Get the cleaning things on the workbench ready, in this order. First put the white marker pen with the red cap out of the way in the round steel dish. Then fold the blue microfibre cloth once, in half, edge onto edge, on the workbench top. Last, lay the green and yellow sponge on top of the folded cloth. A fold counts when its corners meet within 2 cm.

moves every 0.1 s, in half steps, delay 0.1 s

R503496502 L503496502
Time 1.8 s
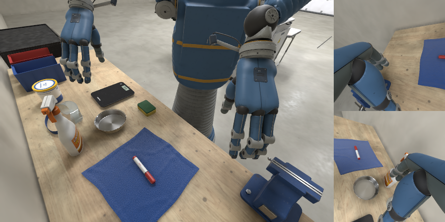C543 R424586408500600500493500400153t526483696i537667699m507668700r478668694e488445480 L558597334500600500507500600153t526517696i537333699m507332700r478331694e645485426

hold
Li501500500m501500500r500517502
L502498504i503500500m502500500r500566490
Li504500500m503500500r502593454
Lm503500500r504578417
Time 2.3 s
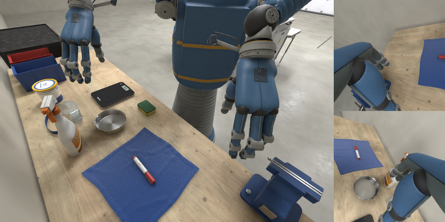C543 R424586408500600500493500400153t526483696i537667699m507668700r478668694e488445480 L558597333500600500507500600153t526517696i539333699m509332700r478379691e645485426

Lr504535427
hold
Lr500500489
hold
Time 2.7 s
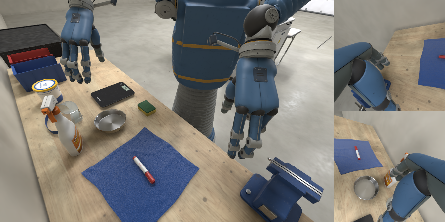C543 R424586408500600500493500400153t526483696i537667699m507668700r478668694e488445480 L558597334500600500507500600153t526518696i541333699m511332700r482435608e645485426

hold
Ri501500500m501500500r500484502
Ri503500500m502500500r500434490
Ri504500500m503500500r502407454
Rm503500500r504421417
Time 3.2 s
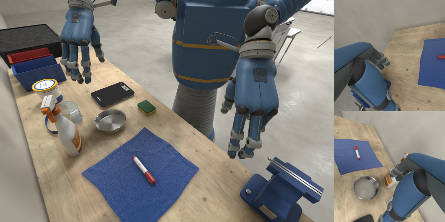C543 R424586408500600500493500400153t526483696i538667699m508668700r478642695e488445480 L558597334500600500507500600153t526518696i541333699m511332700r481436607e645485426

Rr504465427
hold
Rr500500489
hold
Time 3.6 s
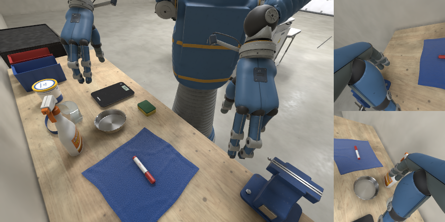C543 R424586408500600500493500400153t526482696i541667699m511668700r482565609e488445480 L558597334500600500507500600153t526518696i541333699m511332700r481436607e645485426

Rr500500499e485504497
Re472500512
Re458494524
R503496502t500502501i501495501m500498500e455494529 Lt500498501i501505501m500502500
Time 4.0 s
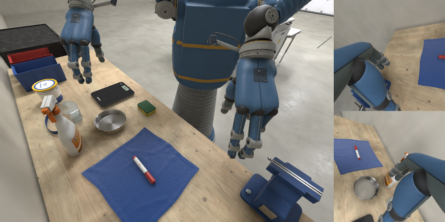C543 R424586408500600500493500400153t526482696i541667699m511668700r482565607e487444481 L558597334500600500507500600153t526518696i541333699m511332700r481436607e645485426

R514500488499504502500t500510502i501486501m500489500e480504500 L501498498500504500500t500490502i501514501m500511500
R526510467499510502500t500511502i500485501m500488500e508514471 L503500492500508500500t500489502i500515501m500512500
R546522440499516502500t500511501i500489500m500488500 L503504485499514502500t500489501i500512500m500512500
R562530417500522500500t500511500i500489500m500488500 L506504482499516502500t500489500i500511500m500512500
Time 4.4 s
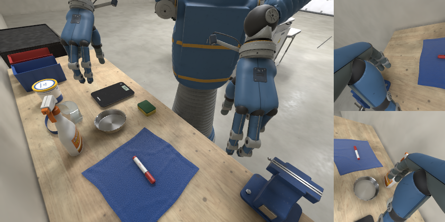C543 R425587407500600500491500400139t527491698i542653700m511658700r482565607e484443484 L557597333500600500508500600139t527509698i542347700m511342700r481436607e646485425

R573538402500526500500t500510500i500489500m500488500 L504506484499516502500t500490500i500511500m500512500
R575540396499528502500t500510500i500489500m500488500 L503504485499516502500t500490500i500511500m500512500
R577542393499530502500t500510500i500489500m500488500 L502502487499516502500t500490500i500511500m500512500
R577542393497530500500t500510500i500489500m500488500 L501502486499516502500t500490500i500511500m500512500
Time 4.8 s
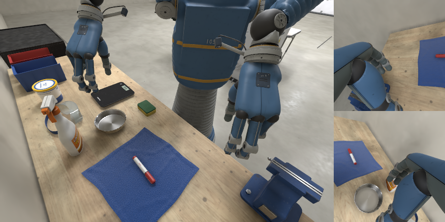C543 R435593392501600501478501402112t527504698i542640700m511644700r482565607e494447474 L558599330500600500517500598112t527496698i542361700m511357700r481436607e648489424

R581542391497530500500t500509500i500489500m500488500 L501502486499516502500t500491500i500511500m500512500
R581542391496530502500t500509500i500488500m500488500e554556425 L501504486500516500500t500491500i500512500m500512500
R582542389496530502500t500509500i500488500m500488500e509546440 L503504485500516500500t500491500i500512500m500512500
R581542388496530502500t500509500i500488500m500488500e454538454 L502502484499516502500t500491500i500512500m500512500
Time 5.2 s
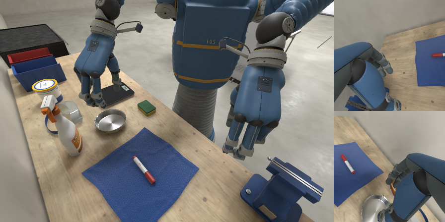C543 R446601375500600502462502408085t527516698i542625700m511628700r482565607e504454463 L558600327500600500526499596085t527484698i542375700m511372700r481436607e651492422

R581540388494530501500t500510500i500494500m500489500e431544453 L501504486499516502500t500490500i500506500m500511500
R578536389496530499500t500510500i500495500m500495500e447558440 L501504486499516502500t500490500i500504500m500505500
R578538389496528499500t500511500m500496500e482572426 L501504486499516502500t500489500i500502500m500504500
R581538388496528499500t500501500e506584416 L504504484499516502500t500499500i500503500
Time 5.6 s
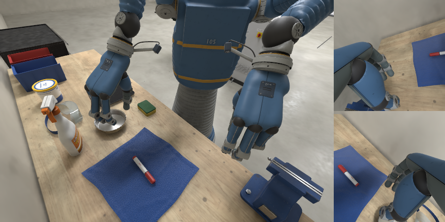C543 R459608357499600502446501416061t527528698i542614700m511615700r482565607e496459457 L557601324500600500535499594061t527472698i542386700m511386700r481436607e653496420

R581542391496528499500t500508499i500495499m500494499r500500497e517594411 L504504484499516502500t500492499i500506499m500506499r500500497
R580546392496530499500t500504500i500500499m501500500r499500500e528604409 L503504485499516502500t500496500i500500499m501500500r501500500
R574558398496526499500t500509498i500498499m500497499r500500499e534616409 L502504487499516502500t500491498i500502499m500502499r500500499
R569572404496524499500t500501500i500503500m500502500r500500502e537628411 L501504486500516500500t500499500i500497501m500498501r500500502
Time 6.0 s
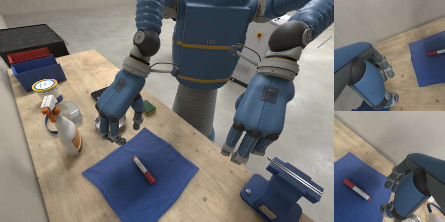C543 R471615339500600502433501426048t527536698i542610699m511611699r481565605e497471445 L558602321500600500544500590048t527464698i542391699m511390699r482436605e655501418

R560586420i500502501e535630417 L501504486500516500500i500498501
R550592435r500500501e530626428 L503504485500516500500r500500501
R536584454494502501500e524608443 L501502488499514502500m500499500
R525568469 L504500491499512502500
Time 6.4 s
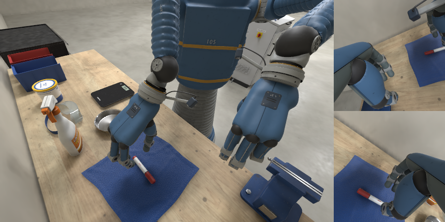C543 R481628325500600502425502434049t527537698i542613700m511612699r481565607e503488433 L557603318500600501552499585049t527463698i542388700m511388700r482436607e656506416

R514542483
L503496500
hold
hold
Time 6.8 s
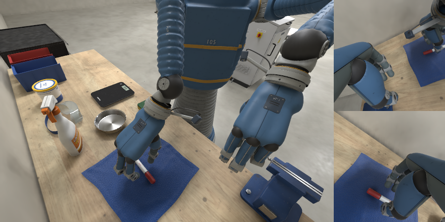C543 R484637321500600501425500434050t527537698i542613700m511612699r481565607e506497429 L558603316500600500556500583050t527463698i542388700m511387700r482436607e657509415

hold
L500498503
hold
hold
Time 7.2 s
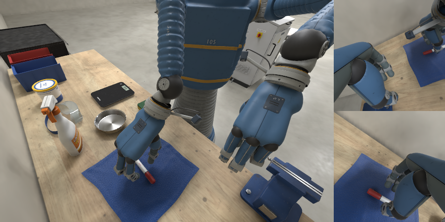C543 R484638320500600500425500434050t527537698i542613700m511612699r481565607e506497429 L558604317500600500556500583050t527463698i542388700m511387700r482436607e657510415

R502494504 L501494506
L503492507
hold
R502494504
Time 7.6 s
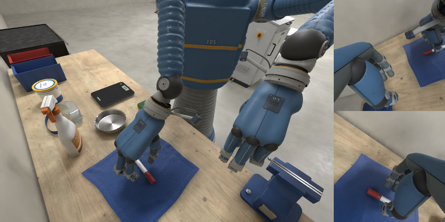C543 R484637320500600500425500434050t527537698i542613700m511612699r481565607e506497429 L557603317500600500556500583050t527463698i542388700m511387700r482436607e657509415

R502496504
R502496504
hold
R502498504t500505500i500494500m500496500
R502502504500498500500
R504506505500496500500t500505500i500494500m500496500
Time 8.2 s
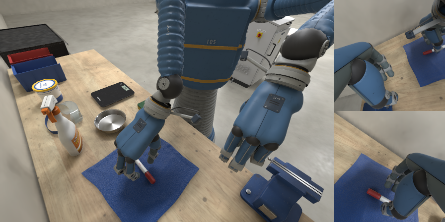C543 R484637321500600500425500434045t527539698i542610700m511610699r481565607e506497429 L558603317500600500556500583050t527463698i542388700m511387700r482436607e657509415

R503510507t500504500i500496500m500496500
R503512507500496500500t500501500i500498500m501500500
R503512507i500499500m500500501
R502510504t500501499i500498499m500499500
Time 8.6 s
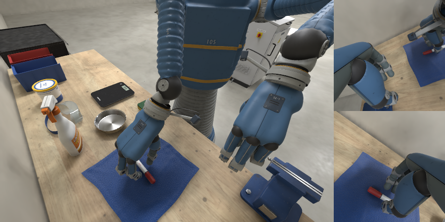C543 R484639321500600500426500432037t527543698i542605700m511607699r481565607e507497429 L558603317500600500556500583050t527463698i542388700m511387700r482436607e657509415

R503510502498498499500t499500500i500499500m500499500
R503510502t500502500i500499500
R503510502t500505499i500498499m500498499r500500497
R502512504500500500500t500500501i500501500m500499500r500500499
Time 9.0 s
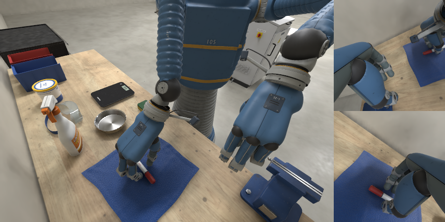C543 R484642321500600500427500432035t527544698i542604700m511606699r481565607e507499428 L558603317500600500556500583050t527463698i542388700m511387700r482436607e657509415

R502510504t500501500i500501500
R502512504t500503500i500499500m500499500r500500498
R502512504t499500500i500501500m500499500r500500501
R502512504t500499500
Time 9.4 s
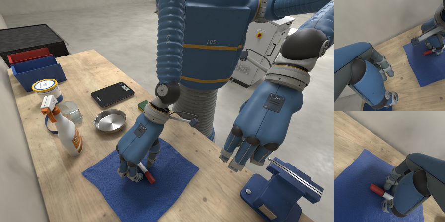C543 R484644321500600500427500432031t527547698i542603699m511605699r481565604e507500428 L558603317500600500556500583050t527463698i542388700m511387700r482436607e657509415

R501496506t500497500
Rr500500501 L502498504
R500496503i500502501m500500501
hold
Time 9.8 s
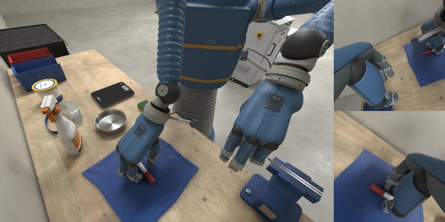C543 R484644321500600500427500432033t527545698i542604699m511605699r481565606e508501428 L558603317500600500556500583050t527463698i542388700m511387700r482436607e657509415

Rt500498501
hold
R502498504
R502496504
Rt500504500i500497500m500496500
Rt500506500i500495500m500494500
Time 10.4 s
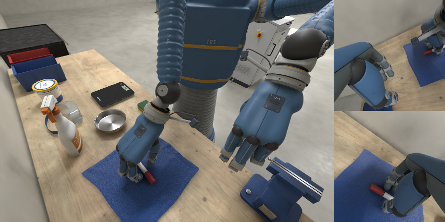C543 R484644321500600500427500432034t527544698i541605700m511604700r481565606e508500428 L558603317500600500556500583050t527463698i542388700m511387700r482436607e657509415

Rt500506500i500494500
Rt500506500i500494500m500494500
Rt500505500i500494500m500494500
Rt500506500i500494500m500494500
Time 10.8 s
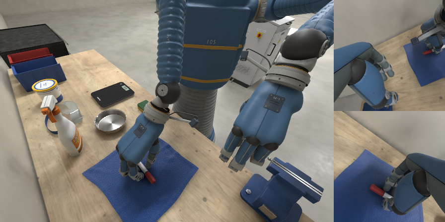C543 R484644321500600500427500432021t527551698i542598700m511597700r481565606e508500428 L558603317500600500556500583050t527463698i542388700m511387700r482436607e657509415

Rt500506499i500494499m500494499
Rt500506499i500493499m500494499
Rt500502499i500498499m500498499
Rt500506498i499497499m500497498r500500499
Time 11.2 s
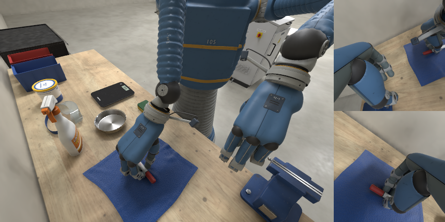C543 R484644321500600500427500432012t527554699i542592700m511592700r481565606e508500428 L558603317500600500556500583050t527463698i542388700m511387700r482436607e657509415

Rt501511497i499495499m499495498r500500495
Rt501514496i499494498m499494497
Rm499494498r500500495
Rt501513497i499494498r500500495
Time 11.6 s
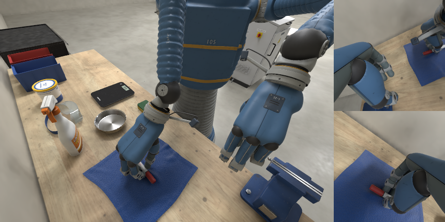C543 R484644321500600500427500432011t527555698i542592700m511592700r481565602e508500428 L558603317500600500556500583050t527463698i542388700m511387700r482436607e657509415

hold
Rr500501496
Rr500501496
hold
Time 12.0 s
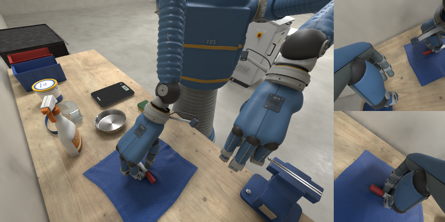C543 R484644321500600500427500432011t527555698i542592700m511592700r481565596e508500428 L558603317500600500556500583050t527463698i542388700m511387700r482436607e657509415

Rr500501496
R499486504
R498462506r500502497
R491432516
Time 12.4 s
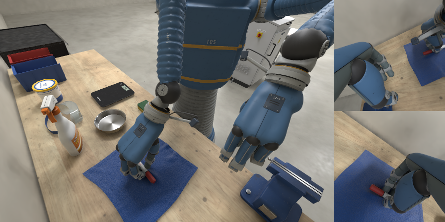C543 R484643321500600500427500432011t527555698i542592700m511592700r481567592e508500428 L558603317500600500556500583050t527463698i542388700m511387700r482436607e657509415

R481404530r500502498
R464396553498500499500e465424539
R444410578495500496500e464418546
R428436596493500493500e474424546
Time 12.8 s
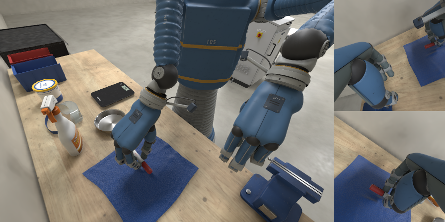C543 R480630326500600499427499432011t526555698i542592700m511592700r481569590e507489433 L558603317500600500556500583050t527463698i542388700m511387700r482436607e658509415

R418464611491500491500e495440538
R414480616494500491500e526462529
R412492622496500492500
R412492622495502494500
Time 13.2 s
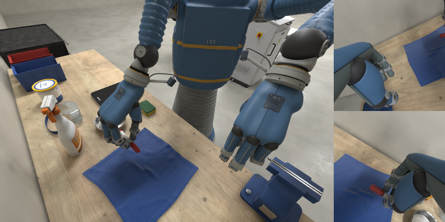C543 R467624342506600493428500431011t526555698i542592700m511592700r481569590e510476441 L558603317500600500556500583050t527463698i542388700m511387700r482436607e657509415

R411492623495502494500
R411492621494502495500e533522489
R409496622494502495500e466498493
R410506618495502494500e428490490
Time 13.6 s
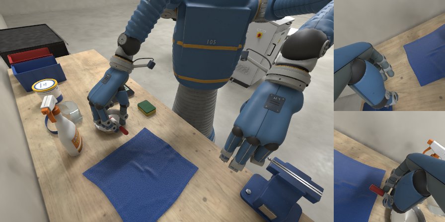C543 R453622360510599489428500431011t526555698i542592700m511592700r481569590e528480442 L558603317500600500556500583050t527463698i542388700m511387700r482436607e657510415

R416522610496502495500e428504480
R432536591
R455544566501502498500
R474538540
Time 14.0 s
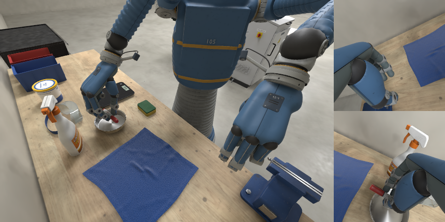C543 R440625377513598485428499431011t526555698i542592700m511592700r481569590e519479440 L557603317500600500556500583050t527463698i542388700m511387700r482436607e657509415

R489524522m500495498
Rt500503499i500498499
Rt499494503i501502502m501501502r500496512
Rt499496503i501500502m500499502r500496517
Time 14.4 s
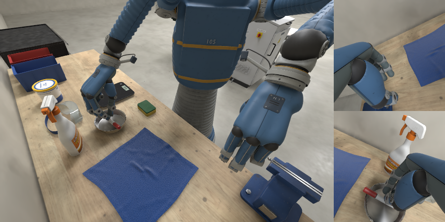C543 R437630380513598486427500432000t527567695i541586698m511586698r481569590e517484437 L558603317500600500556500583050t527463698i542388700m511387700r482436607e658510415

Rt499498502i500498501m500498501
Ri500498500m500501500
R504496501t500499500i500501500m500504500
R507496500498500499500t500491500i501509500m500511500
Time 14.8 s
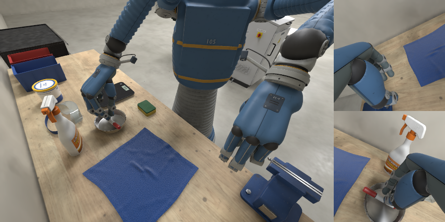C543 R437630380513598486427500432000t526563698i542586700m511586699r481565606e517484437 L558603317500600500556500583050t527463698i542388700m511387700r482436607e657509415

R508496499497502498500t500484500i500515501m500516500
R511498498t500484500i500515500m500515500
R512502497497502498500i500511500
R512504497498502499500i500505499e489506495
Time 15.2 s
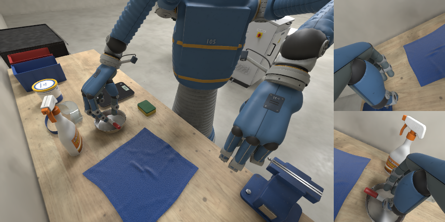C543 R438630380514598485426500432029t526547698i542601700m511603699r481565607e517484437 L558603317500600500556500583050t527463698i542388700m511387700r482436607e657509415

R512506497498502499500e484504496
R510508497498502499500e478502496
R507510500e480506493
R506512502e484512491
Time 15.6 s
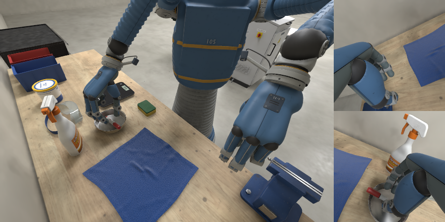C543 R440632379515598484426500433034t526545698i542605699m511605699r481565607e516484437 L558603317500600500556500583050t527463698i542388700m511387700r482436607e657509415

R504512501
R503512502
R503510502
R502510504
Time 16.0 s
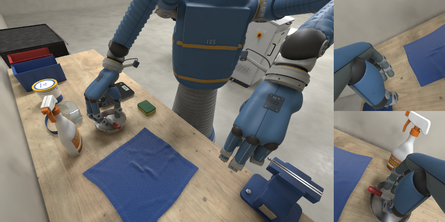C543 R440634379515598484426500433034t526545698i542605699m511605699r481565607e515485436 L558603317500600500556500583050t527463698i542388700m511387700r482436607e657510415

R503510502
R502512501
R502512501
R503512502
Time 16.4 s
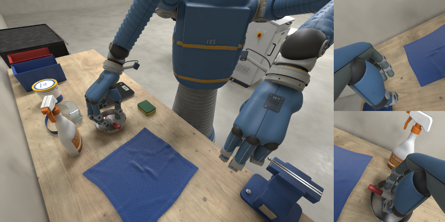C543 R440636379515598484426500433034t526545698i542605699m511605699r481565607e515487435 L558603317500600500556500583050t527463698i542388700m511387700r482436607e657510415

R502510504
R502506504
hold
hold
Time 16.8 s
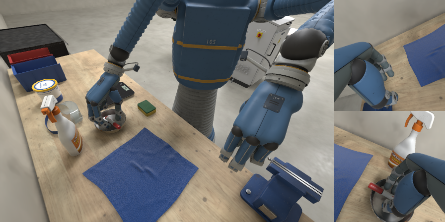C543 R440639379515598484426500433034t526545698i542605699m511605699r481565607e515489434 L558603317500600500556500583050t527463698i542388700m511387700r482436607e657510415

hold
Rt500506500i500496500m500495500
hold
Rt500506500i500496500
Rt500505500i500496500m500495500
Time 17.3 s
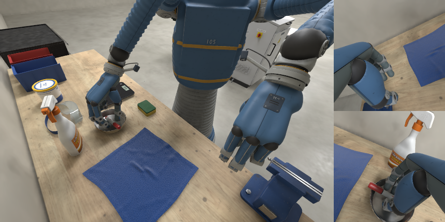C543 R440639379515598484426500433025t526550698i542601699m511601699r481565607e515489434 L558603317500600500556500583050t527463698i542388700m511387700r482436607e657510415

Rt500505500i500496500
Rt500504500i500496500m500495500
Rt500505500i500496500m500495500
Rt499500500i500496500m501500500
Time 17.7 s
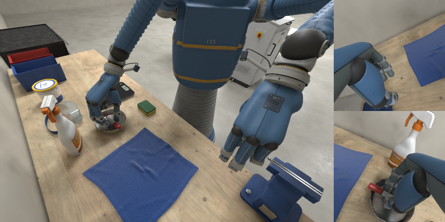C543 R440639379515598484426500433015t527555698i542597700m511596700r481565607e515489434 L558603317500600500556500583050t527463698i542388700m511387700r482436607e657510415

Ri500495500m500501500
R503498502t500503499i499500500m500498499
Rt501508498i499500499m499496499r500500498
Rt501511498i499499499m500495499r500500495
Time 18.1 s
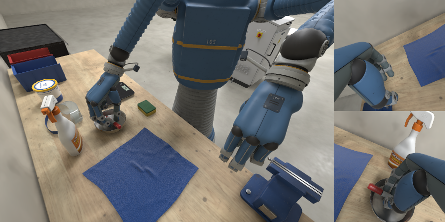C543 R440639379515598484426500433014t526555698i542594700m511595700r481565607e515489434 L558603317500600500556500583050t527463698i542388700m511387700r482436607e657510415

Rt501510497i500497499m500495498
Ri500496499r500500495
Rr500500495
Rt500508498
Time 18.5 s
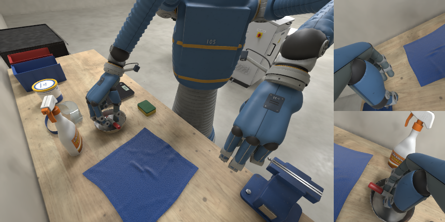C543 R440639379515598484426500433012t527557698i542595700m511595700r481565600e515489434 L558603317500600500556500583050t527463698i542388700m511387700r482436607e657510415

Rr500501496
Rr500501496
hold
Rr500501496
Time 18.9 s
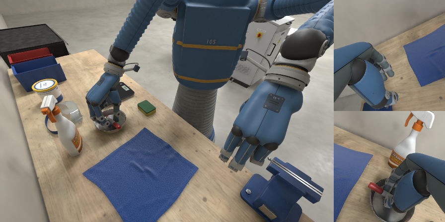C543 R440639379515598484426500433012t527557698i542595700m511595700r481566595e515489434 L558603317500600500556500583050t527463698i542388700m511387700r482436607e657510415

hold
R504496501r500502497
hold
hold
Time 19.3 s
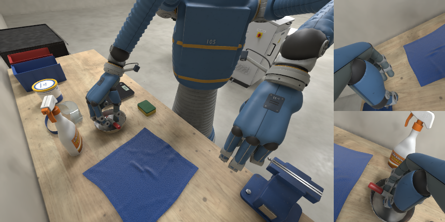C543 R441639379515598484426500433012t527557698i542595700m511595700r481568591e515489434 L558603317500600500556500583050t527463698i542388700m511387700r482436607e657510415

R499496504
R497494508
R492494511
R489494515
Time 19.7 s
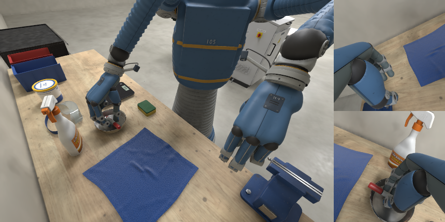C543 R440639379515598484426500433012t527557698i542595700m511595700r481568591e515489434 L558603317500600500556500583050t527463698i542388700m511387700r482436607e657510415

R488496513
R491498513
R492500511502500501500
R496500509503500502500
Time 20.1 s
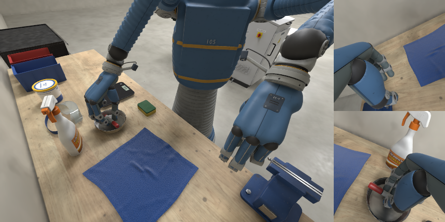C543 R438639381515598484426500433012t527557698i542595700m511595700r481568591e513489433 L558603317500600500556500583050t527463698i542388700m511387700r482436607e657510415

R498500506504500505500
R500500503504500505500t500506498i499497499m499496499
Rt500502500i500499500m500499500
Rt500499500i500501500m500501500
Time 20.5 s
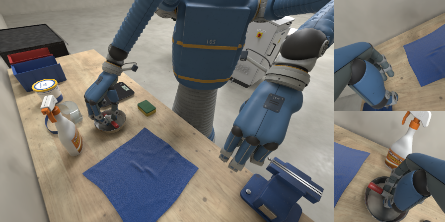C543 R437639381513598486426500433012t527556698i542595700m511595700r481568591e514490433 L558603317500600500556500583050t527463698i542388700m511387700r482436607e657510415

Rt500498500i500502500m500502500
Rt500497500i500504500m500504500
Rt500496500i500505500m500505500
Rt500493500m500505500r500498507
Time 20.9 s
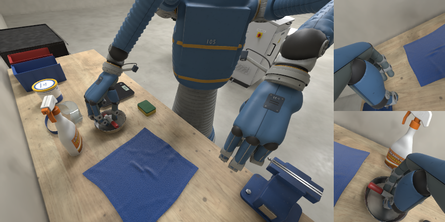C543 R437639382512598486426500433019t527553698i542598700m511598700r481568591e515490433 L558603317500600500556500583050t527463698i542388700m511387700r482436607e657510415

Rt500495500r500498508
Ri500501500r500499509
R503496502r500499508
Rr500498507
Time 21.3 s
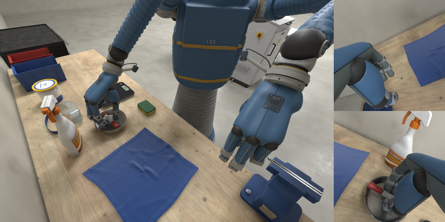C543 R437639382512598486426500433027t527548698i542601700m511602700r481566600e515490433 L558603317500600500556500583050t527463698i542388700m511387700r482436607e657510415

Rr500499505
hold
Rr500500501
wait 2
R503472502t500496500i500504500m500503500e497484508 L493508507500502500500t500495500i500506500m500506500
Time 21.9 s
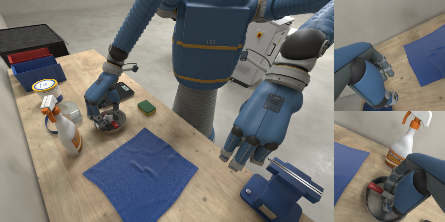C543 R437639381512598486426500433028t527548698i542601700m511602700r481565606e515490433 L558603317500600500556500583050t527463698i542388700m511387700r482436607e657510415

R503444502e496458522 L482520512500504500500
R513408499m500503500e497424545 L466538517500506500500t500495500i500506500m500506500
R529390494502500501500e504404562 L456548520500508500500t499500500i500501500m500501500
R563404484506496505500e530414564 L446556523497510500500t500496499i500503499m500503499r500500498
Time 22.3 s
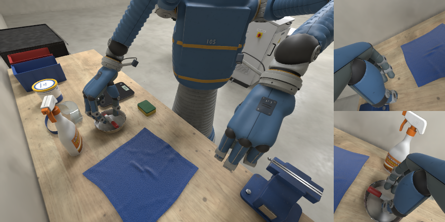C543 R438631381512598486425499433035t526544698i542605700m511605700r481565606e516485436 L554607318500600501558499581038t527458698i542394700m511393700r482436607e656511414

R599434473510492510500e548434559 L441566524497512500500t500498500i500501500m500501500r500500499
R627472464513488512500e571472539 L438570524497512500500t500497499i500503499m500502499
R641502459515488513500e584502524 L438574524499512502500t500493499i500504499m500504499r500499496
R642522460515486513500e590524508 L438574524499510502500t500500501i500499500m500499500r500500501
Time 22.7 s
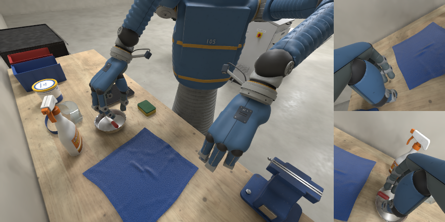C543 R452621377507599491428499431035t526544698i542605700m511606700r481565606e525473447 L545618322501600501563499577033t527455697i542396699m511395699r482436606e649517412

R636532462515486513500e576532503 L442568522499508502500t500502501m500499501
R609532472e545526496 L456552520i500497501
R576528483506492505500e514520491 L469534515
R549522491e491512486 L482520512
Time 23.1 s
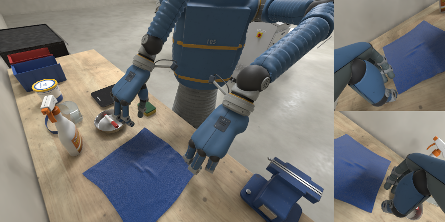C543 R472627371500600499432499427035t526544698i542605700m511606700r481565606e541476449 L536629324501600501567499574035t527456698i542395700m511395700r482436606e641525411

R536520494e480510483 L486516509
R535520493e478510482 L489516509
R535522493e482514480 L490516507
R535528493501500498500e486520478 L490516507
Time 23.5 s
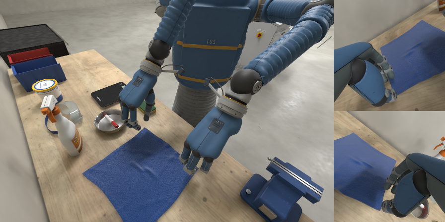C543 R478630370500600500433499426035t526544698i542605700m511606700r481565606e542478449 L533632325500600501567499574035t527456698i542395700m511395700r482436606e639527411

R532530493e488526476 L489518509
R524524498
L495506506
hold
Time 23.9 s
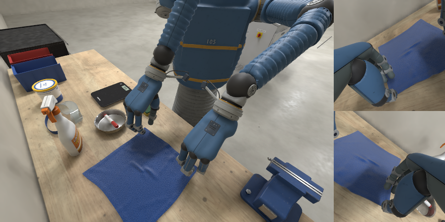C543 R482635369500600501433500426035t526544698i542605700m511606700r481565606e541479447 L531636326500600501567499575035t527456698i542395700m511395700r482436606e637529411

R503496502
hold
hold
R502506501 L502506504
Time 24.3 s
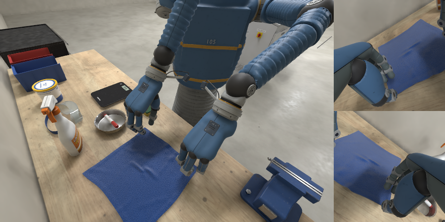C543 R483636369500600500433500426035t526544698i542605700m511606700r481565606e540479447 L531636326500600500567500575035t527456698i542395700m511395700r482436606e636529411

R502522501500498500500 L502522504497500500500
R500536503 L501536506
R500542503 L503544507
R500540503 L501540506
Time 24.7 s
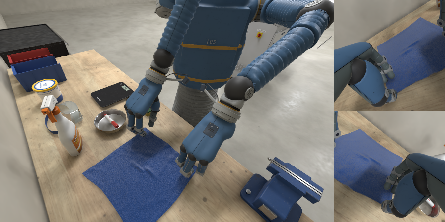C543 R483639369500600501434501425035t526544698i542605700m511606700r481565606e539481445 L531640326500600500567500574035t527456698i542395700m511395700r482436606e636530411

R500532503 L502532504
R502524504 L502522504
R502514504 L504514505
L504512505m500499500
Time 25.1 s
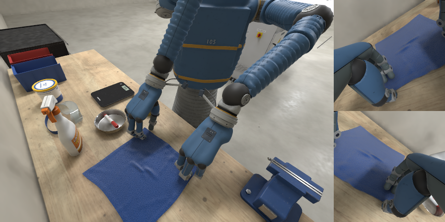C543 R482644368500600500434500425034t526544698i542604699m511605699r481565606e538485442 L531644326500600499567501574034t527456698i542395700m511396699r482436606e635533410

R502508504500500500500t500503499m500500501 L504510505t500498500i500500501m500501500
R502506504t500507499i500496500m500496500 L504508505t500494500i500504500m500505500
Rt500506500 Li500505500m500504500
Rm500495500 Lt500495500i500506500m500505500
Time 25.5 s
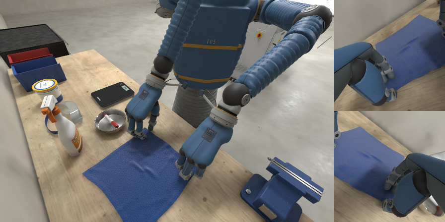C543 R482644368500600499434499425028t527548698i542602699m511602699r481565606e539486442 L530644326499600499567502574029t527453698i542397700m511398699r482436606e635534410

Rt500503500i500496500m500496500 L504506508t500495500i500505500m500505500
R504504508t500504500m500496500 Lt500495500i500506500
Rt500505500i500496500m500496500 Lt500495500i500501500m500505500
Ri500496500m500496500 L505504506t500495500m500505500
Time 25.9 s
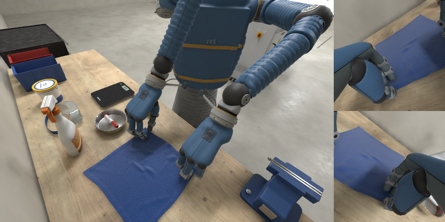C543 R482644368500600499434499425020t527552698i542599699m511597699r481565606e539486442 L530644326499600499567502575019t527448698i542403700m511404699r482436606e635534410

Rt500504500i500496500m500496500 Lt500495499m500505500
Rt500505500i500496500m500496500 Lt500494500m500505500
Rt500505500i500496501m500496501 L505506506m500505500
Rt500505500i500496501m500496501 Lt499496500m500505500
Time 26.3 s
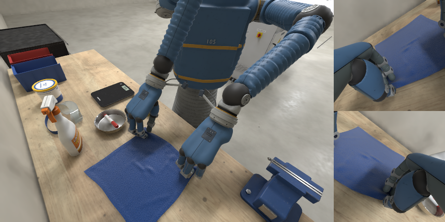C543 R482644368500600499434499425010t527557698i542594700m511593699r481565606e539486442 L530644326499600499567501574010t527442698i542402700m511409700r482436606e635534410

R504506508t500505500i500495500m500495500 Lt499495500m500505500
Rt500505500i500493500m500494500 Lt500495500m500506500
R505506506t499505500i500493500m500494500 L505504506t500495500m500500499
Rt499505500i500493500m500494500 L505506506t500494499
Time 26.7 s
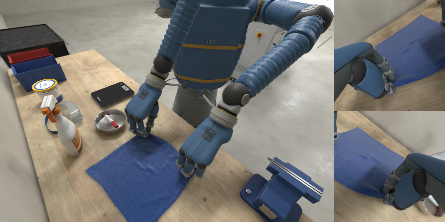C543 R482644368500600498433499425000t527562699i542588701m511588700r481565606e539486442 L530644326499600499567502574004t526438699i541403700m511413700r482436606e635534410

Ri500499499m500499499 Lt500493499m500500499
R504506508t501515495i498491496m499492496r500500498 Lt501493497i500503499m499505498r500500499
Rt502526491i497485495m498487494r500500495 Lt502483493i499509497m499511496r500500496
R504504508t503533487i496481493m498482492 Lt503473489i498514496m498516494r500500495
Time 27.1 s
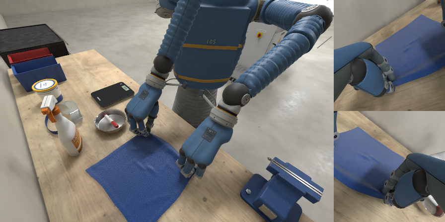C543 R482644368500600499434499425000t526563699i542586700m511587700r481565605e539486442 L531644326499600499567501574001t527434698i541404699m511411700r482436606e635534410

Rr500500495 Lt503472489m499516493r500500495
R504504508r500500495 Lm499516493r500500495
Rt504533487i495484494 Lr500500495
Rr500501496 Lr500499495
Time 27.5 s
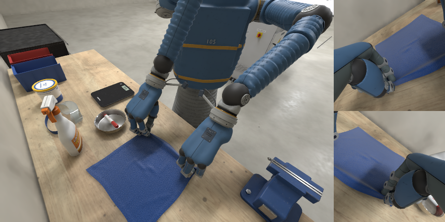C543 R482644368500600499434499425000t526563699i543583700m511586700r482565598e539486442 L531644326500600499567501574000t527433697i541409698m511412700r482435599e635534410

Rr500501496 Lr500499496
Rr500501496 Lr500499496
Rr500501496 Lr500499496
R504502508r500502497 L506502509r500498497
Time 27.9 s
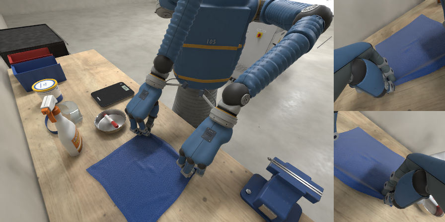C543 R482644368500600499434499425000t525563699i542583700m511585700r481566593e539486442 L531644326500600499567501574000t527433697i541409698m511412700r482434593e635534410

R511494515 L513494517
R520488527r500502498e508494506 L521486525r499498498
R534484542e509484514 L536480539
R546482553e509476519 L547478551
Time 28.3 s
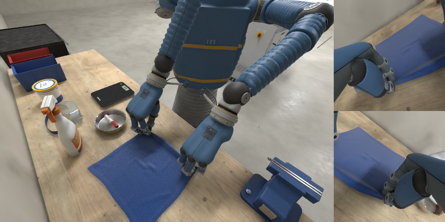C543 R484644370500600499434500425000t525563699i542583700m511585700r481568590e540485443 L532644328500600499567501574000t527433698i541409698m512411700r481432590e636532410

R554484561e509474521 L557480561
R559488565e508476520 L561486566
R558494564e506480516 L559492565
R552498557e505486514 L554496559
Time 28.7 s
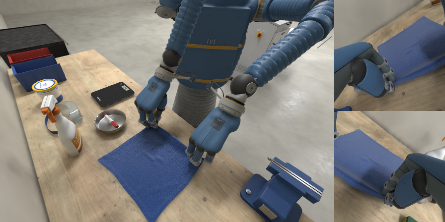C543 R492641379499600498433498425000t525563699i542583700m511585700r481569590e541479447 L540641337499600498567502574000t527433698i541409698m512412700r481431590e644521411

R542500548e503492510 L545498550
R530498537e501496506 L534498539
R518498523 L523498526
hold
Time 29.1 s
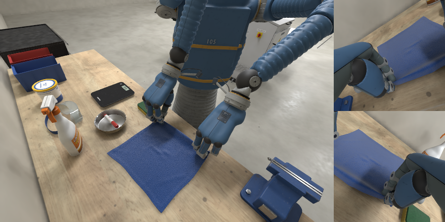C543 R499641386499600499433498425000t525563699i542583700m511585700r481569590e542476451 L547641344499600498567502575000t527433698i541409698m512412700r481431590e652516413

hold
R500498503 L502498504
hold
hold
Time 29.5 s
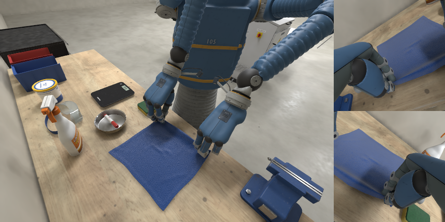C543 R499641387500600499434500425000t525563699i542583700m511585700r481569590e542475451 L548641345500600499567501574000t527433698i541409698m512412700r481431590e653515413

hold
hold
R498498503
hold
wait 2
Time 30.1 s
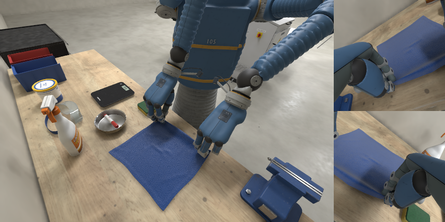C543 R499641387500600500434500425000t525563699i542583700m511585700r481569590e541475451 L548641345500600499567501574000t527433698i541409698m512412700r481431590e653515413

R499494504 L500494503
R497480500e499496502 L497480500
R494460495e493482513 L494460495
R487436483499500502500e491470523 L484436488499500502500
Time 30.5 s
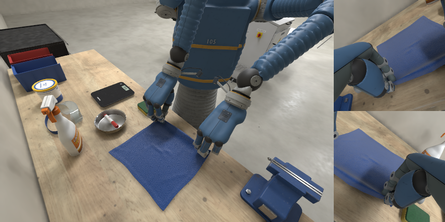C543 R499641387500600500434500425000t525563699i542583700m511585700r481569590e541474451 L548641345500600500567500574000t527433698i541409698m512412700r481431590e653515413

R479420475498500503500e489464529 L474420478496500502500
R465410460491500509500e474462526 L459410465491500509500
R451410448485500514500e451464514 L446410451485500514500
R438426436479500519500e411476490 L435424436479500519500
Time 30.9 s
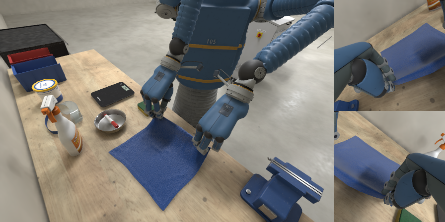C543 R496630383498600498434497425000t525563699i542583700m511585700r481569590e538467457 L544630341498600498567503574000t527433698i541409698m512412700r481431590e652511414

R428444426475502521500e377494466 L425444429474502523500
R420472420474502523500e372522442 L420474420472502525500
R416496415474502523500e398550426 L418498416472502525500
R416522415476500520500e426576417 L416522415475500521500
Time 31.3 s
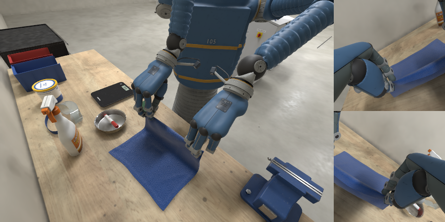C543 R485620371487598486434481427000t525563699i542583700m511585700r481569590e523463455 L532620329488598486566518573000t527433697i541408698m512411700r481431590e647512414

R419540417480500518500e446592414 L422540417479500519500
R425558423483500513500e452602413 L429558421484500516500
R430566433486500509500 L435568429486500512500
R447560450 L451560448
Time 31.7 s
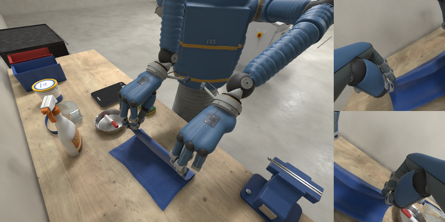C543 R471625357477594476437467430000t525563699i542583700m511585700r481569590e512474444 L519625315479595477564531570000t527433697i541408699m512411700r481431590e637527411

R463544469 L467544467
R478528482496500502500 L481528482
R488522489 L491520489
R488520489 L493520493498500503500e439536513
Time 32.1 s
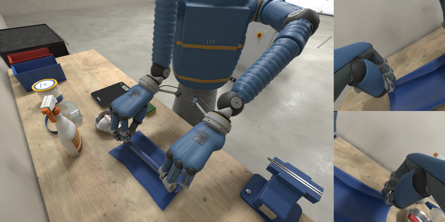C543 R463633349476593473437464431000t525563699i542583700m511585700r481569590e507483436 L511634307476594474564535569000t527433697i541408699m512411700r481431590e626537412

R487524488 L490522490e446546513
R483526486 L485522487e457570511
R483526486 L487522488e471590509
R489520492 L495518496e485580507
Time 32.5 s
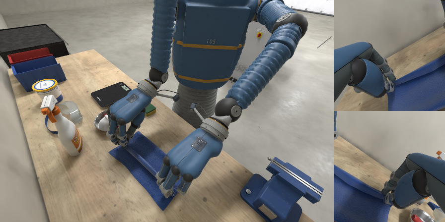C543 R461637347475593473437463431000t525563699i542583700m511585700r481569590e505488433 L509637303475593474563536568000t527433697i541408699m512411700r481431590e619541413

L503510502497500500500e496562505
hold
hold
hold
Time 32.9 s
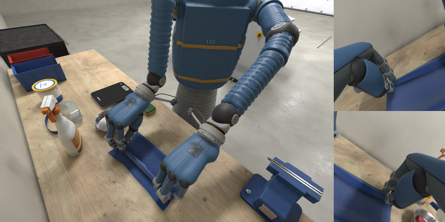C543 R459640345475593472438463431000t525563699i542583700m511585700r481569590e504491432 L507640301475593474564536568000t527433697i541408699m512411700r481431590e617548413

hold
Rt504528489i497488495m499488493r500500502 Lt502478491i499507497m498513494r501500502
Rt502510495i499501498m500500497r500498508 Lt500495497i500500499m499502497r501502508
Rt501492499i499514500m500512499r500496514 Lt499513500i501493501m500491499r501504514
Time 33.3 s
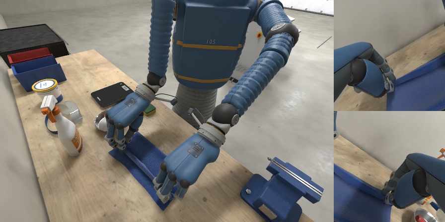C543 R459640345475593472438463431000t525563699i542583700m511585700r481569590e504491432 L507640301475593473564537568000t528433697i541408699m511411700r481431590e617549414

Rt501486500i498509499m500515500r500497512 Lt499518501i501492502m500488500r500503512
Rt500482501i499516500m500515501r500499508 Lt498521502i500492502m500488501r500501508
Rt500490500i500509500m500506500r500500504 Lt499510501i500496501m500495501r500500504
Rt500497500i501506500m500501500 Lt500503500i500499500
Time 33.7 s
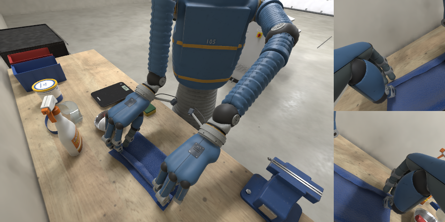C543 R459640345475593472438463431020t526551698i541595699m511600700r481565604e504491432 L508640301475593473564537568023t526449698i542400700m511400699r482435604e618549413

Ri501500500
Rm500499500 Lt500499500
hold
hold
Lt501500500
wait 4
R507474507t500493500i500507500m500507500 L508476520t500507500i500494500m500494500
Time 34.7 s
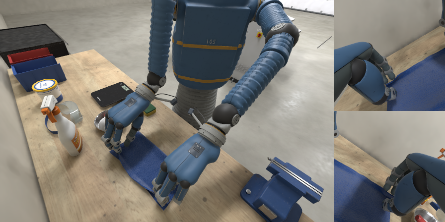C543 R459640345475593472438463431027t526548698i542601700m511601699r481565606e504491432 L508640301475593473564537568026t527451698i542399700m511399700r482435606e618549413

R514452515t500482499i500515500m500515500 L511460525t500517500i500486500m500486500
R522428528t501471499i500521500m500522500 L519438531t500522499i500484499m500485499
R527416542t500475500i500524500m500523500 L529428538t500513500i500489500m500490500
R529418563505502496500t500486500m500516500 L541422542501498498500t500503500e540414496
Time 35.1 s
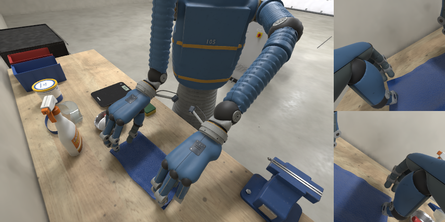C543 R461635347475593472438463431058t526532698i542615700m511616700r481565606e505486435 L508636301474593473564537568053t527466698i542387700m511386700r482435606e618542413

R530424581510506490500 L554416544504498495500t500497500i500499500e561418494
R530442595516508484500 L564418544506498495500e573426494
R530460603517508483500 L572422540507498493500e573436494
R527476606520508482500 L572432540511500491500e580458496
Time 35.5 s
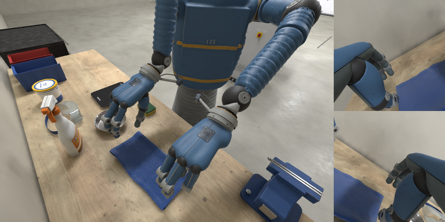C543 R465623358478594475435467432088t526518698i542632700m511632700r481565606e508472445 L514624304476593473563536568060t527469698i542382700m511383700r482435606e625527413

R524486614520508482500 L577440536513500489500
R525488619521508481500 L585438532514502488500
R528490626522508479500 L593438528514502488500
R531494628522508479500 L595436526514502488500
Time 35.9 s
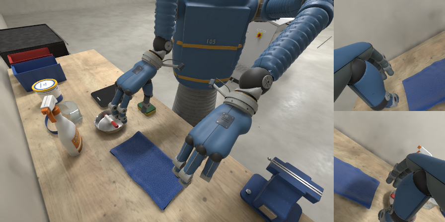C543 R470620376486598485430480432088t526517698i542632700m511632700r481565606e508462454 L527614308481596478565529571060t527468698i542382700m511383700r482435606e637516413

R531510628522508479500 L596436525514502488500
R527528623520508482500 L591438524515502489500
R525548609 L584446521515500489500
R523560591 L574454517514500491500e542502503
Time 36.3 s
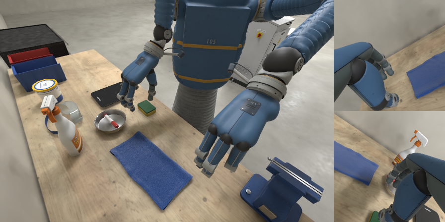C543 R475621396497600496425495434088t526517698i542632700m511632700r481565606e505454462 L542604312487598484567520572060t527468698i542382700m511383700r482435606e652512414

R520560568 L559464513510500493500
R514550549 L543472512507502493500
R509530529 L527482510
L514488508
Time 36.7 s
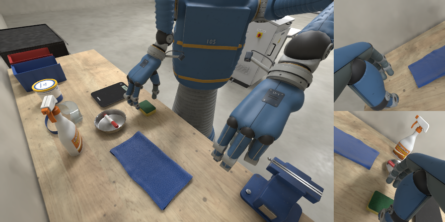C543 R479630408499600499425498434088t526517698i542632700m511632700r481565606e499459458 L552598314492599490567513573060t527468698i542382700m511383700r482435606e660509415

hold
hold
hold
hold
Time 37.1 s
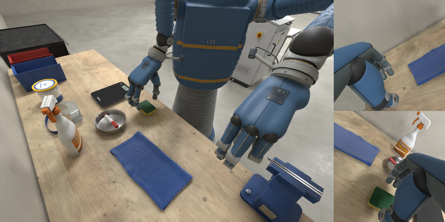C543 R479632410499600500424499435088t526517698i542632700m511632700r481565606e499460456 L554597314493599491568512573060t527468698i542382700m511383700r482435606e660509416

hold
hold
L504496505
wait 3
R502500504
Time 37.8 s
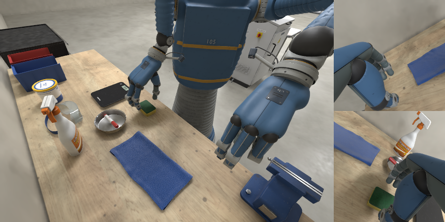C543 R479632410499600500424499434088t526517698i542632700m511632700r481565606e499460456 L554597314493599491568511573060t527468698i542382700m511383700r482435606e661508416

R502514504
R501530506
R501544506
R499548504e470552449
R501544506501500498500e471548455
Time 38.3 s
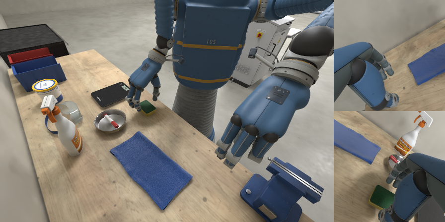C543 R479636410499600500425499434088t526517698i542632700m511632700r481565606e497463453 L554597314493599491568511573060t527468698i542382700m511383700r482435606e661509416

R501534506e477540464
R502520504e489528477
R502508504e498516486
Re501510491
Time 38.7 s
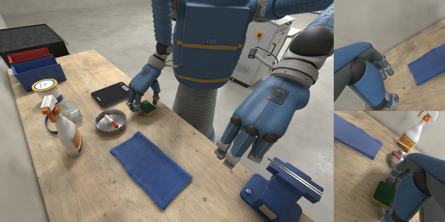C543 R479643410500600501424500434088t526517698i542632700m511632700r481565606e493469447 L554597314493599491568511573060t527468698i542382700m511383700r482435606e661508416

Rt500507500i500496500m500496500
Rt500515500i500488500m500488500
Ri500488500m500488500
Rt500511500i500488500m500488500
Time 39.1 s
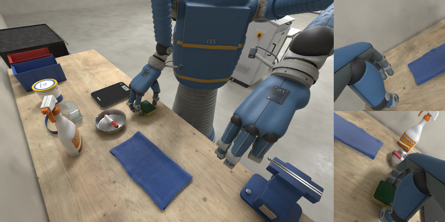C543 R479643410500600500425500434077t526524698i542627700m511627700r481565606e492470447 L554597314493599491568511573060t527468698i542382700m511383700r482435606e661508416

Rt500508500i500488500m500488500
Rt500508500i500490500m500495500
Rt500508500i500494500m500494500
Rt500501499i499498499m500497499
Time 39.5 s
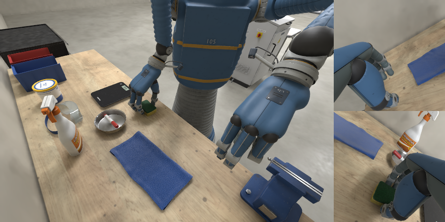C543 R479643410500600501425500434054t526533698i542613700m511614700r481565606e492470447 L554597314493599491568511573060t527468698i542382700m511383700r482435606e661508416

Rt501504499i499496499m500494499r500500498
Rt501508498i499493499m500493498r500500495
Rt501510499
Rr500500495
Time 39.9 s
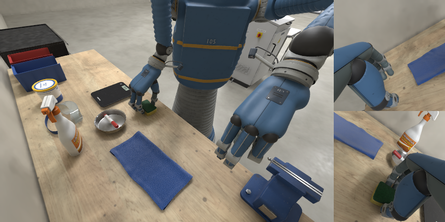C543 R479643410500600501424500434050t526534698i541610700m511611700r481565604e492470447 L554597314493599491568511573060t527468698i542382700m511383700r482435606e661508416

Rr500500495
Rt500507499i500496499m500496499
Rt500507499m500495499r500501496
Rt500508499i500496499r500501496
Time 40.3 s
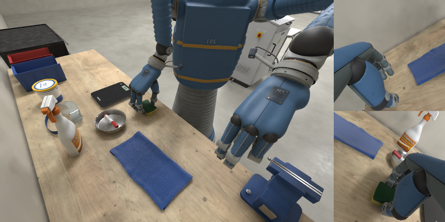C543 R479643410500600501425500434045t527537698i542608700m511609699r482565598e492470447 L554597314493599491568511573060t527468698i542382700m511383700r482435606e661508416

Rr500501496
R502484501i499496499r500501496
R501460498r500501497
R503430490i499495500r500502497
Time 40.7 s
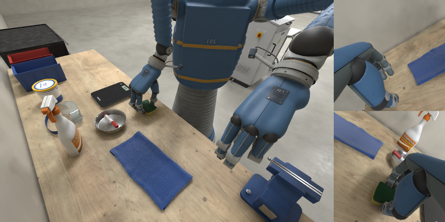C543 R479643410500600501425500434043t526539698i542607699m511607699r481566593e492470447 L554597314493599491568511573060t527468698i542382700m511383700r482435606e661508416

R504400478i500496500r500502498 L502496504
R507392456m499496500
R509400425500498500500t500506499
R512424395500496500500t500505499r500500501
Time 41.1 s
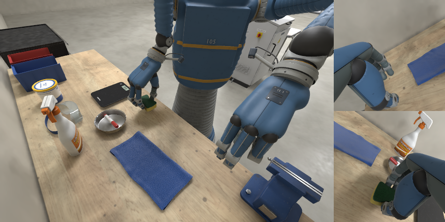C543 R479631407500600500424501435042t526539698i542606700m511607699r481569590e499459457 L554597314493599491568511573060t527468698i542382700m511383700r482435606e661508416

R514454372t500504499m500497499r500499503
R516476361499494502500t500503500i500498500r500498505e567538465
R517488360496494502500t500503500m500498500r500498505e535548449
R516492361r500498505e497552443
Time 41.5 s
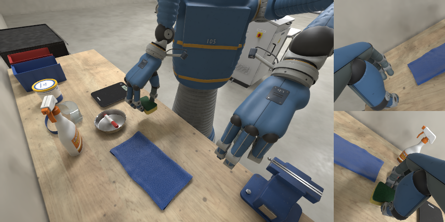C543 R481622389501600502426502433043t526537698i542607700m511606700r481568593e515457461 L554597314493599491568511573060t527468698i542382700m511383700r482435606e660509415

R513494362496496502500r500499505
R513496362496496502500t501504499r500499505
R515496360494496501500r500499504
R512498361494496501500r500499503
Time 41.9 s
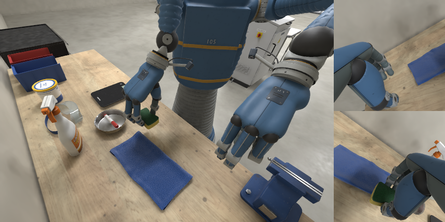C543 R483621366500600502427502431045t526535698i542607700m511607700r482566599e512463453 L554597314493599491568512573060t527468698i542382700m511383700r482435606e661508416

R512502361494496501500t500505500m500498499r500500502e440580430
R511516365496496499500r500500502e451594425
R510538374496496499500
R509564395
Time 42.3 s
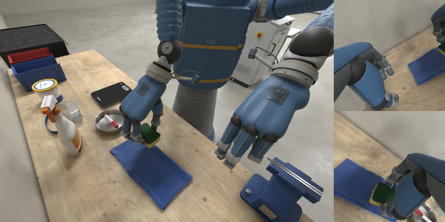C543 R486622343500600502429501430046t526535699i542607700m511607700r482565603e501473444 L554597314493599491568512573060t527468698i542382700m511383700r482435606e661508416

R505584425r500500501 L502496504
R502588452
R500576476
R500552490e519562467
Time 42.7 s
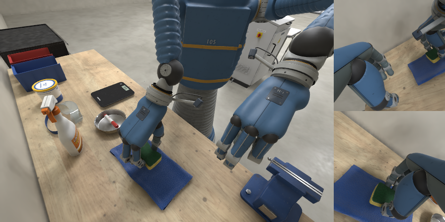C543 R487633328501600503430502429046t526535699i542607700m511607700r482565604e498489433 L554598314493599491568511573060t527468698i542382700m511383700r482435606e661508416

R500528500494500501500e516542477
hold
hold
hold
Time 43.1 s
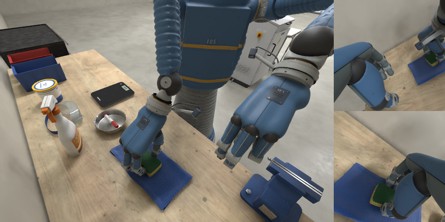C543 R487640326501600500430501428046t526535699i542607700m511607700r482565604e501494430 L554597314493599491568511573060t527468698i542382700m511383700r482435606e661508416

hold
Rr500500501
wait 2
R499498504
hold
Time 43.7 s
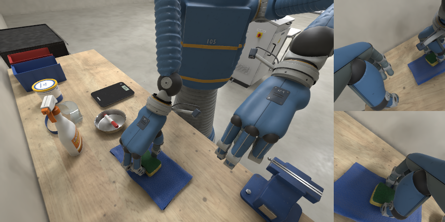C543 R487640326500600500430500429046t526535699i542607700m511607700r482565605e501494430 L554597314493599491568511573060t527468698i542382700m511383700r482435606e661508416

hold
Rt500504499i500499499m500499499
Rt500499500i500506500m500506500
Rt500493500i500514500m500514500r500500501
Rt500492499i500515499m500514499
Rt501493499i499512499m500511499r500500501
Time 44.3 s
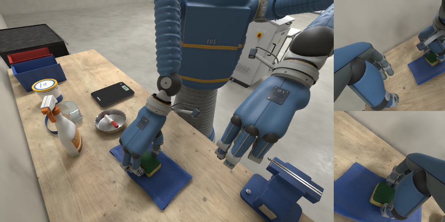C543 R486641327500600500430500429057t526531699i542614700m511614700r482565605e501494430 L554597314493599491568511573060t527468698i542382700m511383700r482435606e661508416

Ri500505500m500505500
Rt500499500i500501500m500501500
Ri500499500
R503484502t500493500i500507500m500507500
R503462502t500492500i500508500m500509500
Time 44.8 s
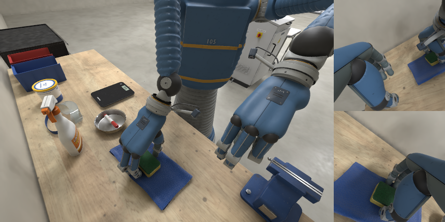C543 R486641327500600500430500429073t526525698i542624700m511624700r481565606e501494430 L554597314493599491568511573060t527468698i542382700m511383700r482435606e661508416

R502430504m500507500
R503402507
R504384522e468444534
R505378541e474430546
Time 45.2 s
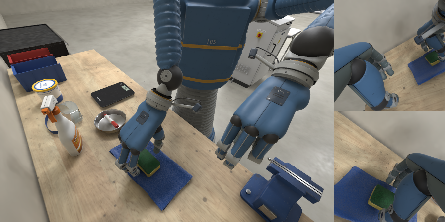C543 R486633327500600499430499429089t526518698i542632700m511632700r481565606e500488433 L554597314493599491568511573060t527468698i542382700m511383700r482435606e661508416

R505386568
R509404593
R510426613
R510442626e511426567
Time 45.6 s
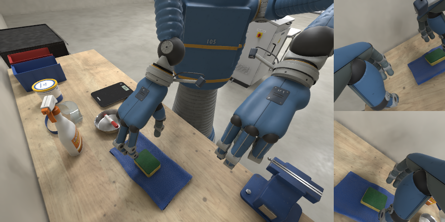C543 R487615335500600498430499429089t526517698i542632700m511633700r481565606e498473444 L554597314493599491568511573060t527468698i542382700m511383700r482435606e661508416

R509452627e515434565
R508458622e514442562
R509464607e505454551
R507472586e498468538
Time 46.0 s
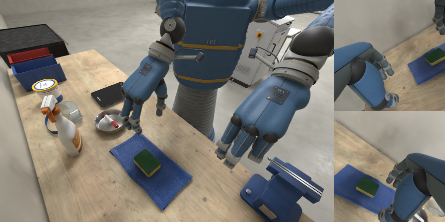C543 R488606354500600498430499428089t526517698i542632700m511633700r481565606e504459457 L554597314493599491568511573060t527468698i542382700m511383700r482435606e661508416

R504482560
R503490534
hold
hold
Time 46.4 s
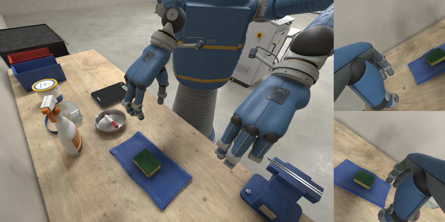C543 R489603365500600498430499429089t526517698i542632700m511633700r481565606e507453465 L554597314493599491568511573060t527468698i542382700m511383700r482435606e661508416

hold
hold
hold
hold
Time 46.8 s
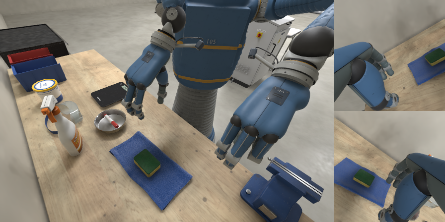C543 R489603366500600500430500429089t526517698i542632700m511633700r481565606e505452465 L554597314493599491568511573060t527468698i542382700m511383700r482435606e661508416

R503496502
R504496501
hold
hold
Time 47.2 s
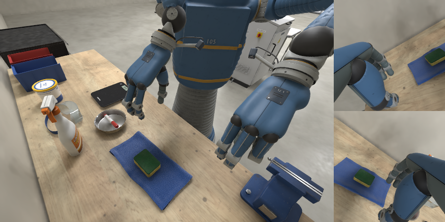C543 R489603366500600500430500429089t526517698i542632700m511633700r481565606e505452465 L554597314493599491568511573060t527468698i542382700m511383700r482435606e661508416

hold
hold
hold
hold
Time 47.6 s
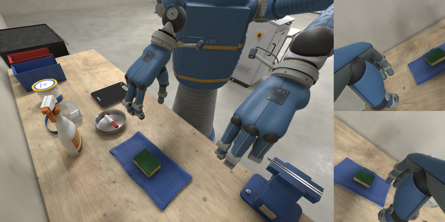C543 R489603365500600500430500429089t526517698i542632700m511633700r481565606e505453465 L554597314493599491568511573060t527468698i542382700m511383700r482435606e661508416

hold
hold
hold
hold
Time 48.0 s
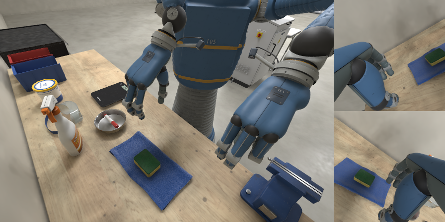C543 R489603365500600500430500429089t526517698i542632700m511633700r481565606e505453465 L554597314493599491568511573060t527468698i542382700m511383700r482435606e661508416

done
